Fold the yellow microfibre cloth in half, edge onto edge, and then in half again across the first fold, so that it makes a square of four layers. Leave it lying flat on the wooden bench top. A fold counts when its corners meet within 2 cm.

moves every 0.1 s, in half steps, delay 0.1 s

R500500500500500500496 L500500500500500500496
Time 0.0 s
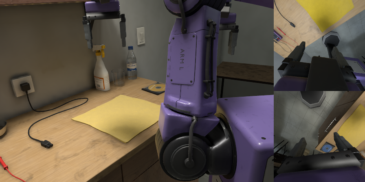C523 R564547432500600500400500498094e633518392 L474533418500600500600500502094e526499355

R496504500497510503500 L500506504499510503500
R489510500495524510496 L496514512498524505492
R481518501493536515500 L493524522496538506500
R477522502492542518496 L490530531496544508488
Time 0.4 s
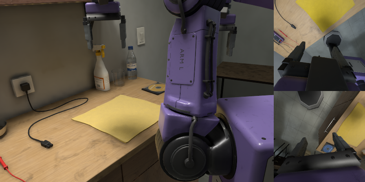C523 R563548431497600499400497506086e633519392 L474534419498600499600502494094e526499356

R471528502492542518500 L487536539496546508500
R465530503492542518496 L485542544496546508496
R460536502492542518500 L483546547496546508500
R456538502490544519496 L483550551496546508496
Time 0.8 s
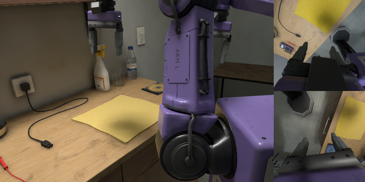C523 R557554432484599496407486535078e636526398 L471542427493600498593506463078e523500361

R454542502490544519500 L482552554496544508500e489514540
R452540503490544519496 L481552556497544510496
R450542504492542518500 L481552558497544510500
R449542502492542518496 L481552558497546510496
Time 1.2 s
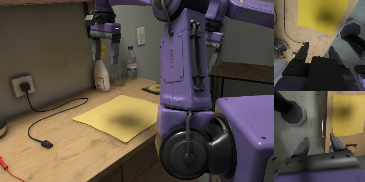C523 R548561433472596496422480559070e637533403 L468551437487599498579509439070e520503368

R448542503492542518500 L481552556496546508500
R448542503490544519496 L481552556496546508496
R448542504490544519500 L479552559498544507500
R450542504492544518496 L481552558499544509496
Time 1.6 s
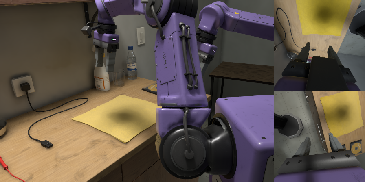C523 R539568433461592499443476578062e637540406 L465560447483598499558510419062e516506375

R450542504492542518500 L481552558499544509500
R450542504492542518496 L481550558497546510496
R450544504492542518500 L479550559496546508500
R451544506492544518496 L479552559496546508496
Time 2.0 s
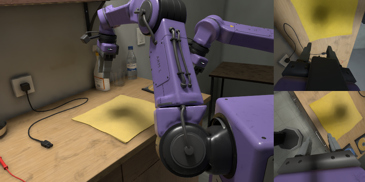C523 R530576434453588506467476591054e635546409 L461569457478598503533510406054e512511382

R451544506492544518500 L479554557496546508500
R452544508492544518500 L481554558499546509500e484538538
R453544507492544518500 L481554556499544509500
R456544508493544520500 L481554556499544509500
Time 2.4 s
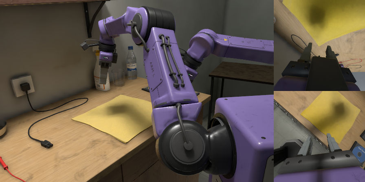C523 R521584435446583515495479598050e632552410 L458579468475597507506509401050e508518388

R458544507493544520500 L481554556496544508500
R460542508492542518500 L480554555496546508500
R465540509492542518500 L480552550497546510500
R471538509492542518500 L483550545499546509500
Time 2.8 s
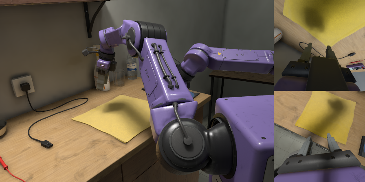C523 R514592437443578526523485596050e628557410 L454589477473596512478506403050e503527394

R477534507492544518500 L486544537499546509500
R481530507492544518500 L489540532496546508500
R484526508492544518500 L488534526496546508500
R488524509492544518500 L491530521496544508500
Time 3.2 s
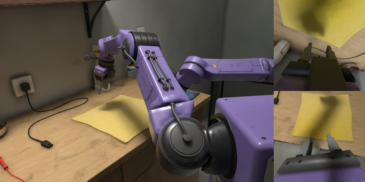C523 R510597438443573537549494587050e625560410 L452596483473595517451502413050e499533397

R491518505493534515500 L492522514498534507500
L498510505500520504500
hold
R503498501500502500500 L502498499
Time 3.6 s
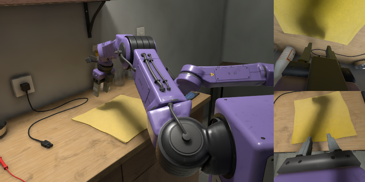C523 R509600439444571544562500579050e624562410 L451599485473594521438499421050e498533397

hold
hold
R498504501 L498504501
R491518505 L495522504
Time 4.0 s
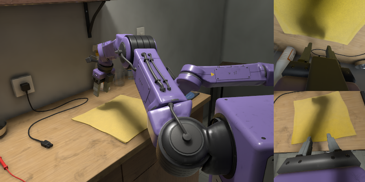C523 R509600439445571544562500578050e624562410 L451599485473594521438499421050e498533397

R483536513 L492542507
R477554519 L487564511
R476564522501500502500 L485572512
R481566518 L486572509
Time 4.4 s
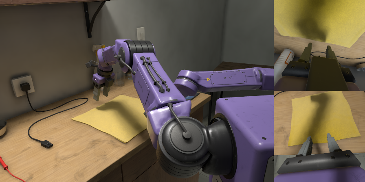C523 R506608442445571544562500578050e620567409 L449608487473594521438499421050e496539400

R487560511 L491564505
R494546507 L496550501
R496532501501498502500 L498536501
R500518500 L498520501
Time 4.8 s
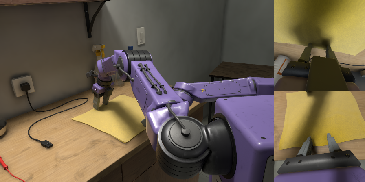C523 R504616444444570544562500579050e618572408 L448617487473594521438500421050e495545402

R500514500500500500497 L500516500500500500497
R500514500499500498500
hold
R499514503
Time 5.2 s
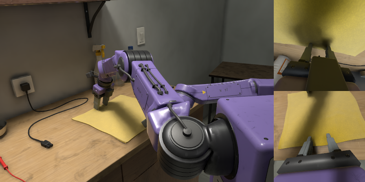C523 R504616443443569545561500579048e618572408 L448617487472594522438500421048e495545402

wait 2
R499510503497500497492 L498512501499498498492
R499508503497500497490 L498508501499498498490
R499508503499500498490 L498508501497500499490
R499508503499500498500 L498508501497500499492
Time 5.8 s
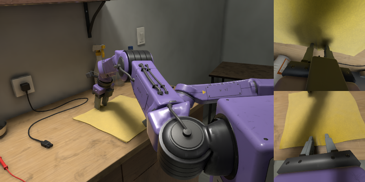C523 R504616443443569544561500579031e618572408 L448617487472594522439500421038e495544402

hold
hold
hold
R499508503499500498490 L498508501499500498490
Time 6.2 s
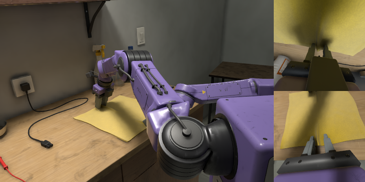C523 R504616443443569544561500579031e618572408 L448617487473594521439500421030e495545402

hold
hold
hold
R501508502497500499490 L499508503498500501490
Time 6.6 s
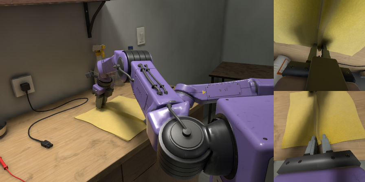C523 R504616443443569545561500579021e618572408 L448617487473594521439500421021e495545401

hold
hold
hold
R499508503499502498494 L498508501500500500494
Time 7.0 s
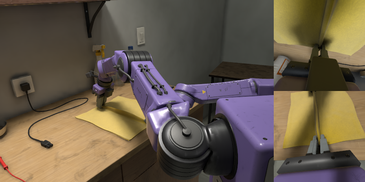C523 R504616443442569544561500579012e618572409 L448617487473594521439500421012e495545402

R499508503499502498494 L498508501500500500494
hold
hold
hold
hold
R501508502
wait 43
R499506503 L498506501
R498490501500500500500 L497490499
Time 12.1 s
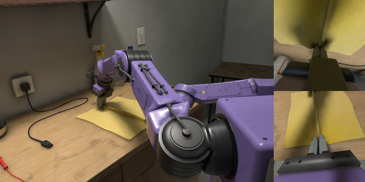C523 R504616443443569545562500579008e618572408 L448617487473594521438500421006e495545402

R497470497501500504500 L494470496
R492442490505500507500 L490442491499500498490
R489420483505500509500e505476502 L488420485
R487404477508500510500 L488404479e500454478
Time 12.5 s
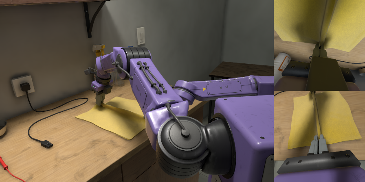C523 R503610443441567546562500579007e619570409 L447612487473594521438500421005e495542400

R485400476508500510500 L485402476
R485398478508500510500 L483400477
R483398478508500510500 L481402479
R486404480506500511500 L484404480
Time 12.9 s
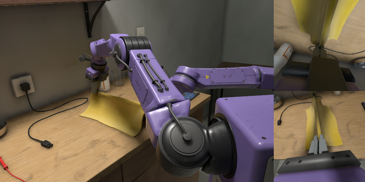C523 R500590438437560549561500579007e619562408 L443592482473594521438500421005e494532395

R489412481506500511500 L487412483
R493426486505500509500 L493426488
R495442491505500507500 L495442493
R497466497 L497466497
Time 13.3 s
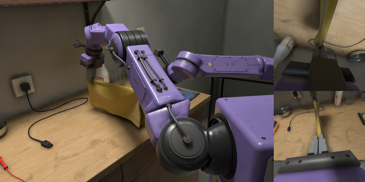C523 R498576436434555551561501579006e618556407 L442578480473594521438500421005e493529393

hold
R500496500
R502498499500500500490
hold
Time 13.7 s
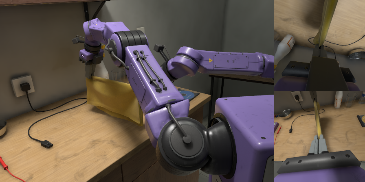C523 R498574436433554551561501579005e618556407 L441576480473594521438500421005e492530393

R502500499
hold
hold
hold
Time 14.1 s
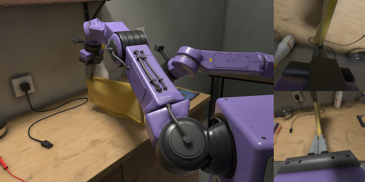C523 R498574436433554551561501579005e618556407 L441576480473594521438500421005e492530393

hold
hold
hold
hold
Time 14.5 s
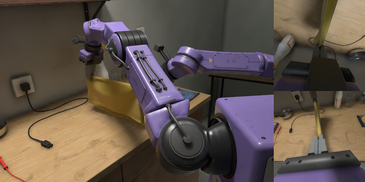C523 R498575436433554551561501579005e618556407 L441576480473594521438500421005e492530393

hold
hold
hold
hold
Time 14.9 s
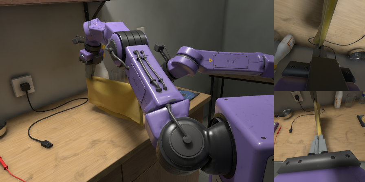C523 R498575436433554551561501579005e618556407 L441576480473594521438500421005e492530393

hold
hold
hold
hold
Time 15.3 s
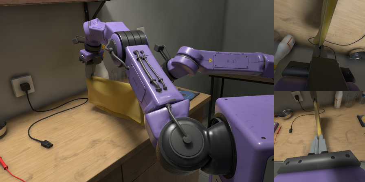C523 R498575436433554551561501579005e618556407 L441576480473594521438500421005e492530393

hold
hold
hold
hold
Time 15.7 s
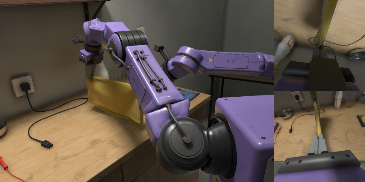C523 R498575436433554551561501579005e618556407 L441576480473594521438500421005e492530393

hold
hold
hold
hold
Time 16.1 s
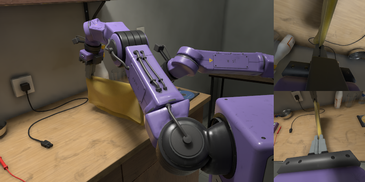C523 R498575436433554551561501579005e618556407 L441576480473594521438500421005e492530393

hold
hold
hold
hold
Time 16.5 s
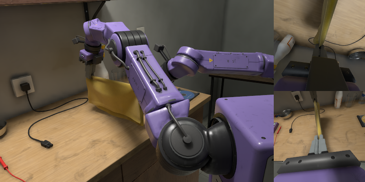C523 R498575436433554551561501579005e618556407 L441576480473594521438500421005e492530393

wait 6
R511512511496500495500 L511510511505500507500
R521526526492500490500 L520524525509500512500
R533544543491500486500 L534540540512500515500
R539554552491500486500 L541550551512500515500
R542562555488500485500 L544558554512500515500
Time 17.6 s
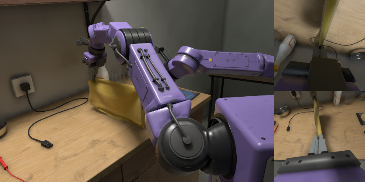C523 R501578439436559549561501579005e619557408 L444580483469592524439500421005e496528393

R542566555488500485500 L542562555512500515500
R541568553488500485500 L541564553512500515500
R541568553491500486500 L541564553512500515500
R541568553490500485500 L543564552512500515500
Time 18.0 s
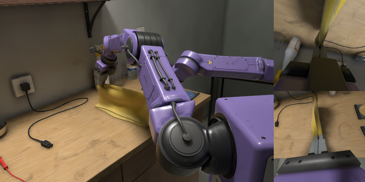C523 R509591450442568544561501579005e623562410 L453592494460586531439500421005e505534400

R541566553490500485500 L543564552512500515500
R541566553488500485500 L543564552512500515500
R541566553488502485500 L541564551512500515500
R541562551488502485500 L541558551512502515500
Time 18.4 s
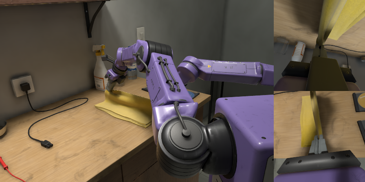C523 R515602458448575540561500579005e624565410 L459602502453581536439500421005e510541404

R537556548490500485500 L538552550513502517500
R533544541491500486500 L533542543512500515500
R525534533491500486515 L525532533512500515515
R516516520 L516514520
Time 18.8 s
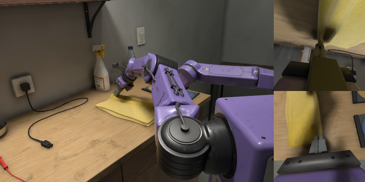C523 R522613468455583534561500579005e620569409 L466612511445573542439500421007e516556408

R507502506498500494524 L507500508505500507518
R503494501 L503492501503500501500
hold
hold
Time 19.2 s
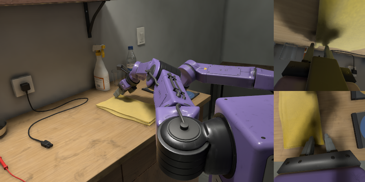C523 R524614469458585533561500579037e619568409 L468613513443570544439500421037e517557408

hold
hold
hold
R510480492497500499500 L502484495506488493500
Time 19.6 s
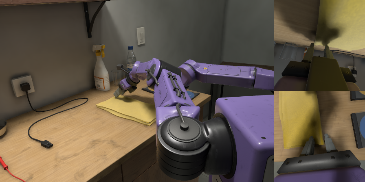C523 R524614470458585533561500579037e619568409 L468613513443570544439500421036e517557408

R520460484497500497500 L507468491514474486500
R537438473497500497500 L512448487521464481500
R551428464497500497500 L519438482518462478500
R569424457496500495500 L527434470511462477500
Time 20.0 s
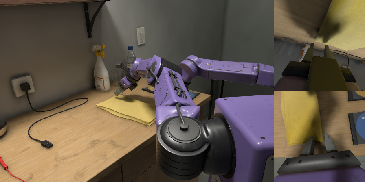C523 R526608467459586532561500579037e623565410 L469609512443571542449509414036e518554408

R580424453 L540440457501464474500
R589428447496500495500 L550454441496462472500e528448483
R595432445496500495500 L558464431494462472500
R597434444496500495500 L561474424498462473500
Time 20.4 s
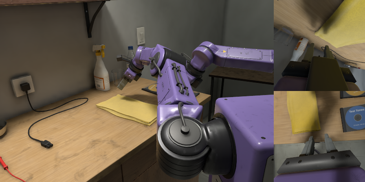C523 R541594458461587530562500579037e643555411 L476598504446579530475519405036e523543405

R599438446496500495500 L563480423502462476503
R599442446496500495500 L564486420503462475500
R597446446494500496500 L564490420503460475500e534434455
R590454449493500494500 L564492420505460474500e520432452
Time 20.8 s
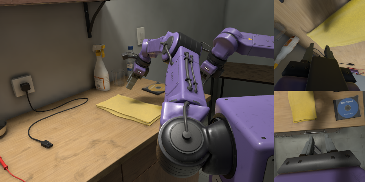C523 R559583449463588529562500579037e659549407 L487594490453586520500523403040e531531398

R581462455 L565496422506460476500e509432450
R567472462495500493500 L565498422506462476500e502436448
R553478470 L565500422503462475500e496440448
R533488481 L565504422503462475500e488444447
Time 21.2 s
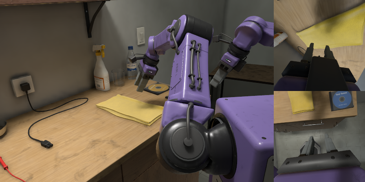C523 R572576441466590527562500579037e670546402 L498593477462591514527525407040e533519388

L565506422503462475500e485448448
L562510426506462476500e491454448
L558512431505462474500e491462452
L550516439505462474500e485468461
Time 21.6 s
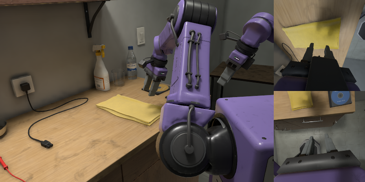C523 R575575439466590527562500579037e672546401 L508594465471595510548524415040e532513381

L544518447505462474500e484474468
L536520459506460476500
L527520470504462477500
L516516481503474484500
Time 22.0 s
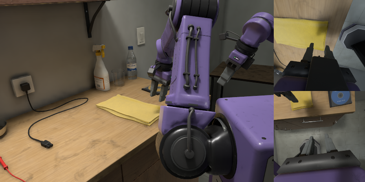C523 R575575439467591526562500579037e672546401 L516597455484598509572518433040e530507374

hold
hold
hold
L499522503
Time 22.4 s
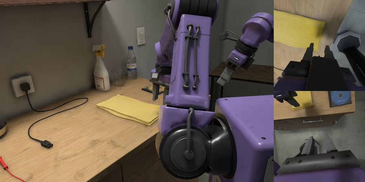C523 R575575439467591526562500579037e672546401 L518599453489599509578514439039e529507373

L498544505500502500500
L494566507
L493574509
L494574507500502500500
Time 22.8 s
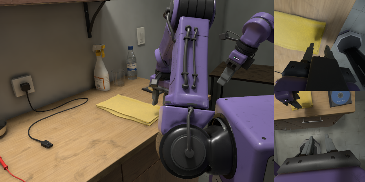C523 R575575439467591526562500579037e672546401 L517608454489599508578514438039e529510378

L495568504
L497552503
L498536501502502499491
L497518503
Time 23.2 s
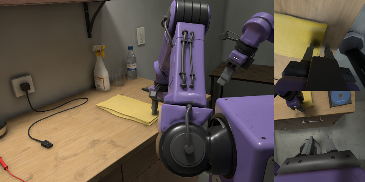C523 R575575439467591526562500579037e672546401 L517618455489599508577514438037e528514383

L493510505500502500484
L488508509
L486508509498500501490
L486508509
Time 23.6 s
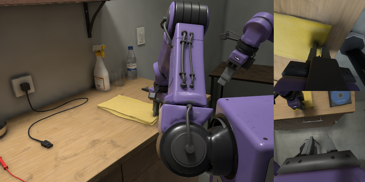C523 R576575439467590526562500579037e672546401 L515618456489599509576514437012e527514384

L490510508500500500494
L492510507499500498494
L493508505
L486496509502500499500
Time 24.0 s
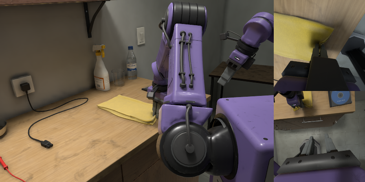C523 R576575439467590527562500579037e672546401 L514618457489599509576514437008e527515385

L478480517504500500500
L467458525507500502500
L460440530507500502500
L453424535507500502500
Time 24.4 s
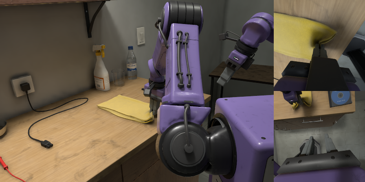C523 R575575440467591526562500579037e672546401 L510614460489599512576516437006e525514384

L450422538506500500500
L446424544506500500490
L443430547507500502500
L444442545507500502500
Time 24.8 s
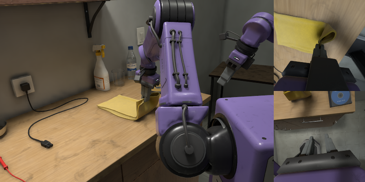C523 R575575439467590526562500579037e672546401 L502600467489598515576518438005e519512382

L449454541507500502500
L465474526
L483488513504500500500
hold
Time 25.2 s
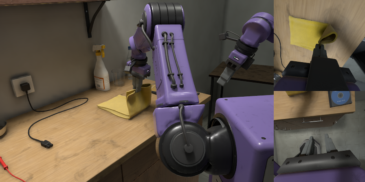C523 R575575439467591526562500579037e672546401 L494593473489598519576521439005e514514384

hold
L502498499
hold
hold
hold
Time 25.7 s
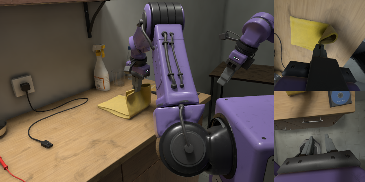C523 R575575439467591526562500579037e672546401 L494593473489597520576521439005e514513384

L477492517503500501500
L452486537507500502500
L426490558509500501500
L414506567511500500500
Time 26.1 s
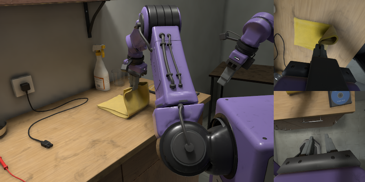C523 R576575439467590526562500579037e672546401 L487591479488597522576523439005e510517387

L412524567509500501500
L416540566511502502500
L423556561511500502500
L429566555511500502500
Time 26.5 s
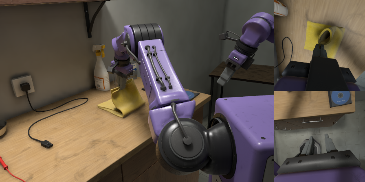C523 R575575439467590526562500579037e672546401 L474596489489596526576525440005e503526394

L440570546511500502500
L454568537511500502500
L469558526511500502500
L480544516510500503513
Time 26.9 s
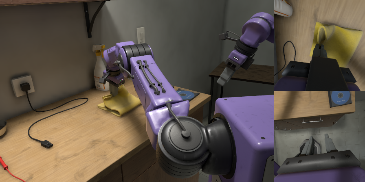C523 R575575439467591526562500579037e672546401 L463609497488594532576530442005e496542401

L487520511507500502500
L491500505504502500531
L497492503
hold
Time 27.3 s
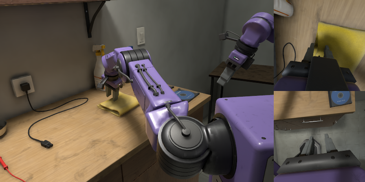C523 R575575439467591526562500579037e672546401 L461611498488593535575532442036e495544401

hold
hold
L495480504500500500510
L490458508503500501519
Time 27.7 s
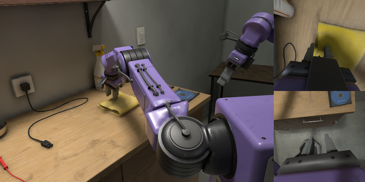C523 R575575439467591526562500579037e672546401 L462611498488593536575532442046e495544401

L483432513507500502500
L487416511510500503510
L501404497504500500500
L525402480495500498510
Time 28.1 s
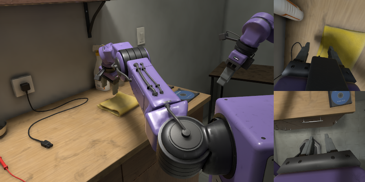C523 R575575439467591526562500579037e672546401 L459597500487591539575535443065e494541400

L547410461485500493500
L561422452478500491510
L564438448473500491500
L559452452473500491509
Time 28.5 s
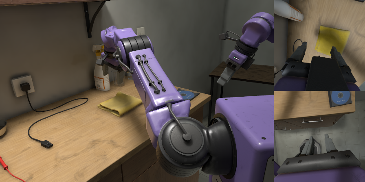C523 R575575439467591526562500579037e672546401 L467583494490595531576527441085e496534397

L551464459478500491500
L541472467483500494500
L526484478
hold
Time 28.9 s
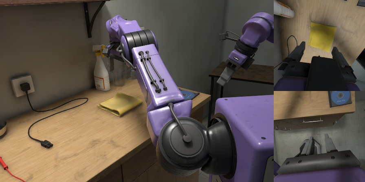C523 R575575439467591526562500579037e672546401 L475577487494598519577517438094e499531396

L503500497497500499500
L500500500
hold
hold
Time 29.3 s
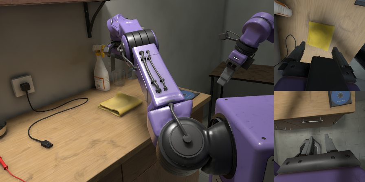C523 R575575439467591526562500579037e672546401 L476577487495598518577515438094e500530396

L486514497502484495484
L468530495505470490468
L445550491507458485500
L430562490507456485484
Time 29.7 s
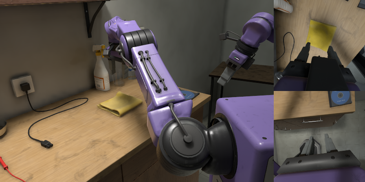C523 R576575439467590526562500579037e672546401 L472581486497598519585512450062e497530395

L420572485507456485500e467510493
L415576485508456486492
L423574488508454486500
L433570493508454486500
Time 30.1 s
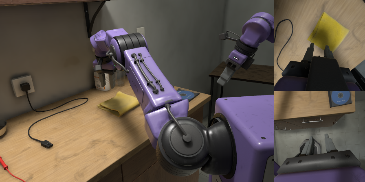C523 R575575439467591526562500579037e672546401 L458594484500597523597506475038e491533394

L451562499508456486500
L467552504508458486500
L485532506505472490500
L494516502
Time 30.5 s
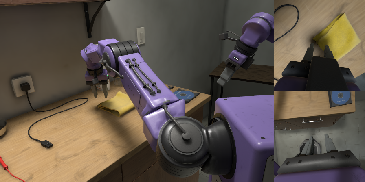C523 R575575439467591526562500579037e672546401 L451604484502596527600498500038e487538395

hold
hold
L500498500
L501500502
L500516506
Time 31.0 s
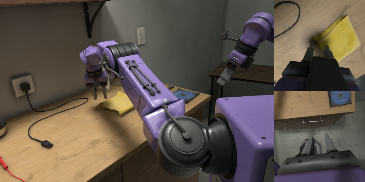C523 R575575439467591526562500579037e672546401 L450604484502596527600497501038e487538395

L500532513
L501546515
L501548515
L501540508
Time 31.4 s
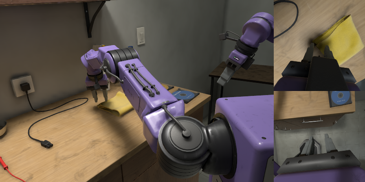C523 R575575439467591526562500579037e672545401 L451611486502596527600497501038e487543397

L501528504501498502492
L504514500
L508506499500500500492
L511500500
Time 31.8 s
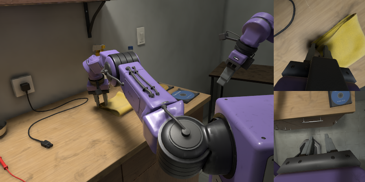C523 R575575439467591526562500579037e672545401 L451614487502596527600498502021e487545398

L513502500500500500490
L513502500
L511500500
L509498501
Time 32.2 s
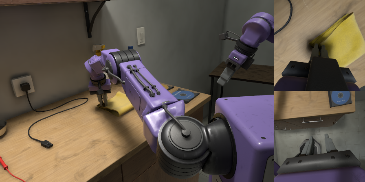C523 R575575439467591526562500579037e672546401 L453615487502596527600498502011e488543398

hold
hold
L500500500500500500494
L500500500500500500494
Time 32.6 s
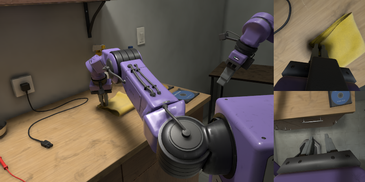C523 R575575439467591526562500579037e672546401 L454614487502596527600498502004e488543398

hold
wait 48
L498492501
L497482503
L494474507
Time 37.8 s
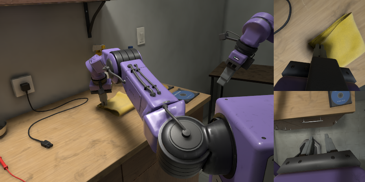C523 R575575439467591526562500579037e672546401 L453613487502596527600498502004e488543398

L492474507
L489482511
L488494513
L488508513
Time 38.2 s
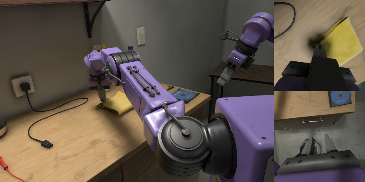C523 R575575439467591526562500579037e672546401 L452610489501596527600498502003e487546399

L491516510
L493514505
hold
hold
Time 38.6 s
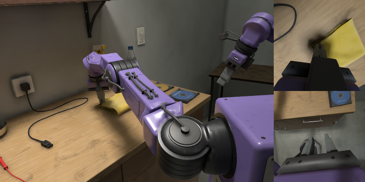C523 R575575439467591526562500579037e672546401 L450612490502596527600498502004e487551400

hold
hold
L498500501
L494500502500500500509
L493498503
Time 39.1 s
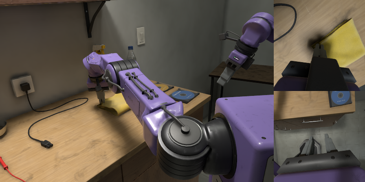C523 R575575439467591526562500579037e672546401 L450612490502596527600498502004e487551400

L492494501500500500517
L490490502
L487484500502500499513
L491468499504500500500
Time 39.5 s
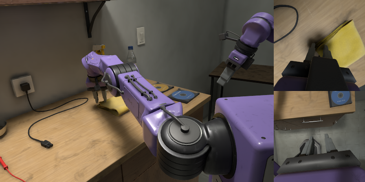C523 R575575439467591526562500579037e672546401 L449611490502596527600498502042e485555400

L499450496508500504513
L513426495
L528412489501500502513
L544404486495500498500
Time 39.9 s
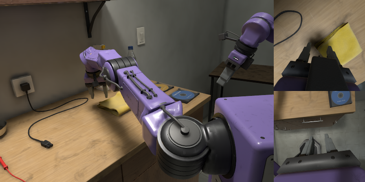C523 R575575439467591526562500579037e672546401 L449602490500595531600499502068e487544398

L555406481492500496512
L560416477
L559428474497500499513
L550442473
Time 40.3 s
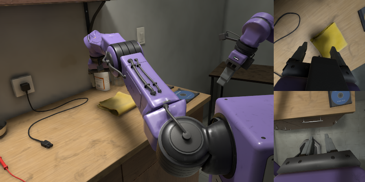C523 R575575439467591526562500579037e672546401 L457588488501596528600498502081e490535395

L538454475
L522474483
hold
L502498499
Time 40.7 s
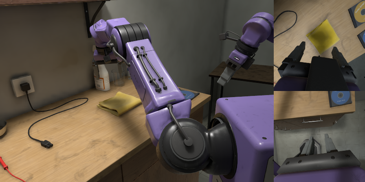C523 R575575439467591526562500579037e672545401 L464579483501596528600498502094e494525390

hold
hold
L493520503500500500479
L484542508500500500460
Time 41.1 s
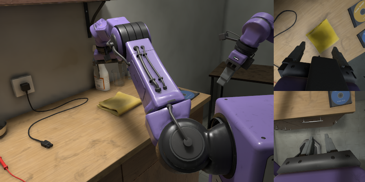C523 R575575439467591526562500579037e672545401 L464578483502596528600498502094e494525390

L471570515501500502469
L463584520501500502477
L459594522
L460596519501500502490
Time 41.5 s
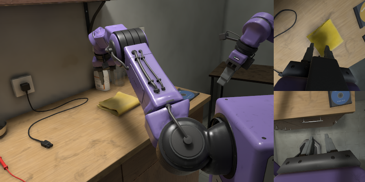C523 R575575439467591526562500579037e672546401 L460588485501596528600498502031e492530393

L463588516
L470576511503500503500
L478560508
L484546504
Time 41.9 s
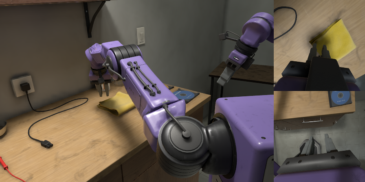C523 R575575439467591526562500579037e672546401 L453606488500596528600499502021e488542397

L488532502
L489526500
L492522501
L494520500
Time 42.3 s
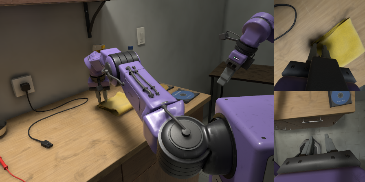C523 R575575439467591526562500579037e672546401 L451612489500596529600500502021e487546398

L496518500
L497516499
hold
L500506500
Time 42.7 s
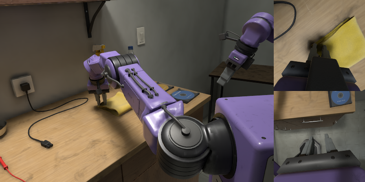C523 R575575439467591526562500579037e672545401 L450615489500596529600500502021e486547399

hold
L500504500500498500495
hold
L498502501
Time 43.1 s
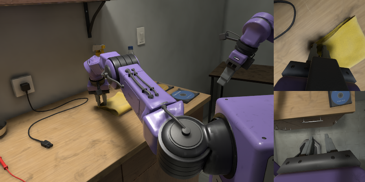C523 R575575439467591526562500579037e672546401 L450615489500596529600499503016e487547399

hold
hold
hold
L500494500500500500505
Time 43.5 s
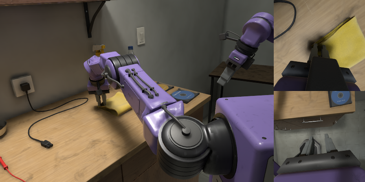C523 R575575439467591526562500579037e672546401 L450615489500596529600499503016e487547399

L500484500501500502519
L502466499
L506446498500500500515
L516422496
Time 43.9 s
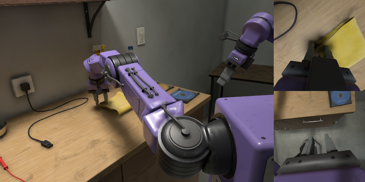C523 R575575439467591526562500579037e672546401 L450613489499596529600500503035e487545398

L527404492500500500515
L542394486
L552392480500500500514e536422471
L559402476
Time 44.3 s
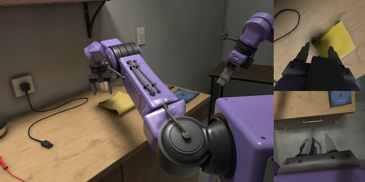C523 R575575439467591526562500579037e672545401 L454598488499595530600500503065e489536395

L557416474498500501515
L548434475
L538450477
L524472485
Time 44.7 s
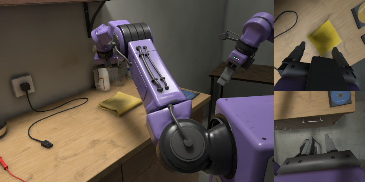C523 R575575439467591526562500579037e672546401 L465581483499595530600501503094e497522388

L510488492
hold
hold
hold
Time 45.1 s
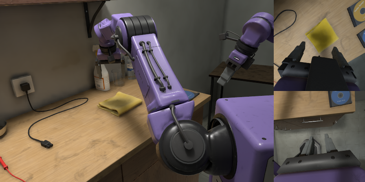C523 R575575439467591526562500579037e672546401 L467578482499596529600500503094e497521387

hold
hold
hold
hold
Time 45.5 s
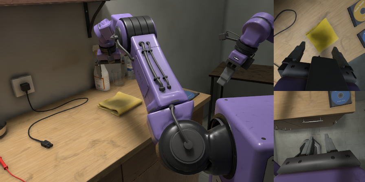C523 R575575439467591526562500579037e672546401 L467578482499596529600500503094e497521387

hold
hold
hold
hold
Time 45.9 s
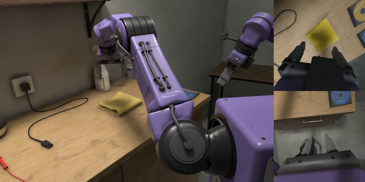C523 R575575439467591526562500579037e672546401 L467578482499596529600500503094e497521387

done
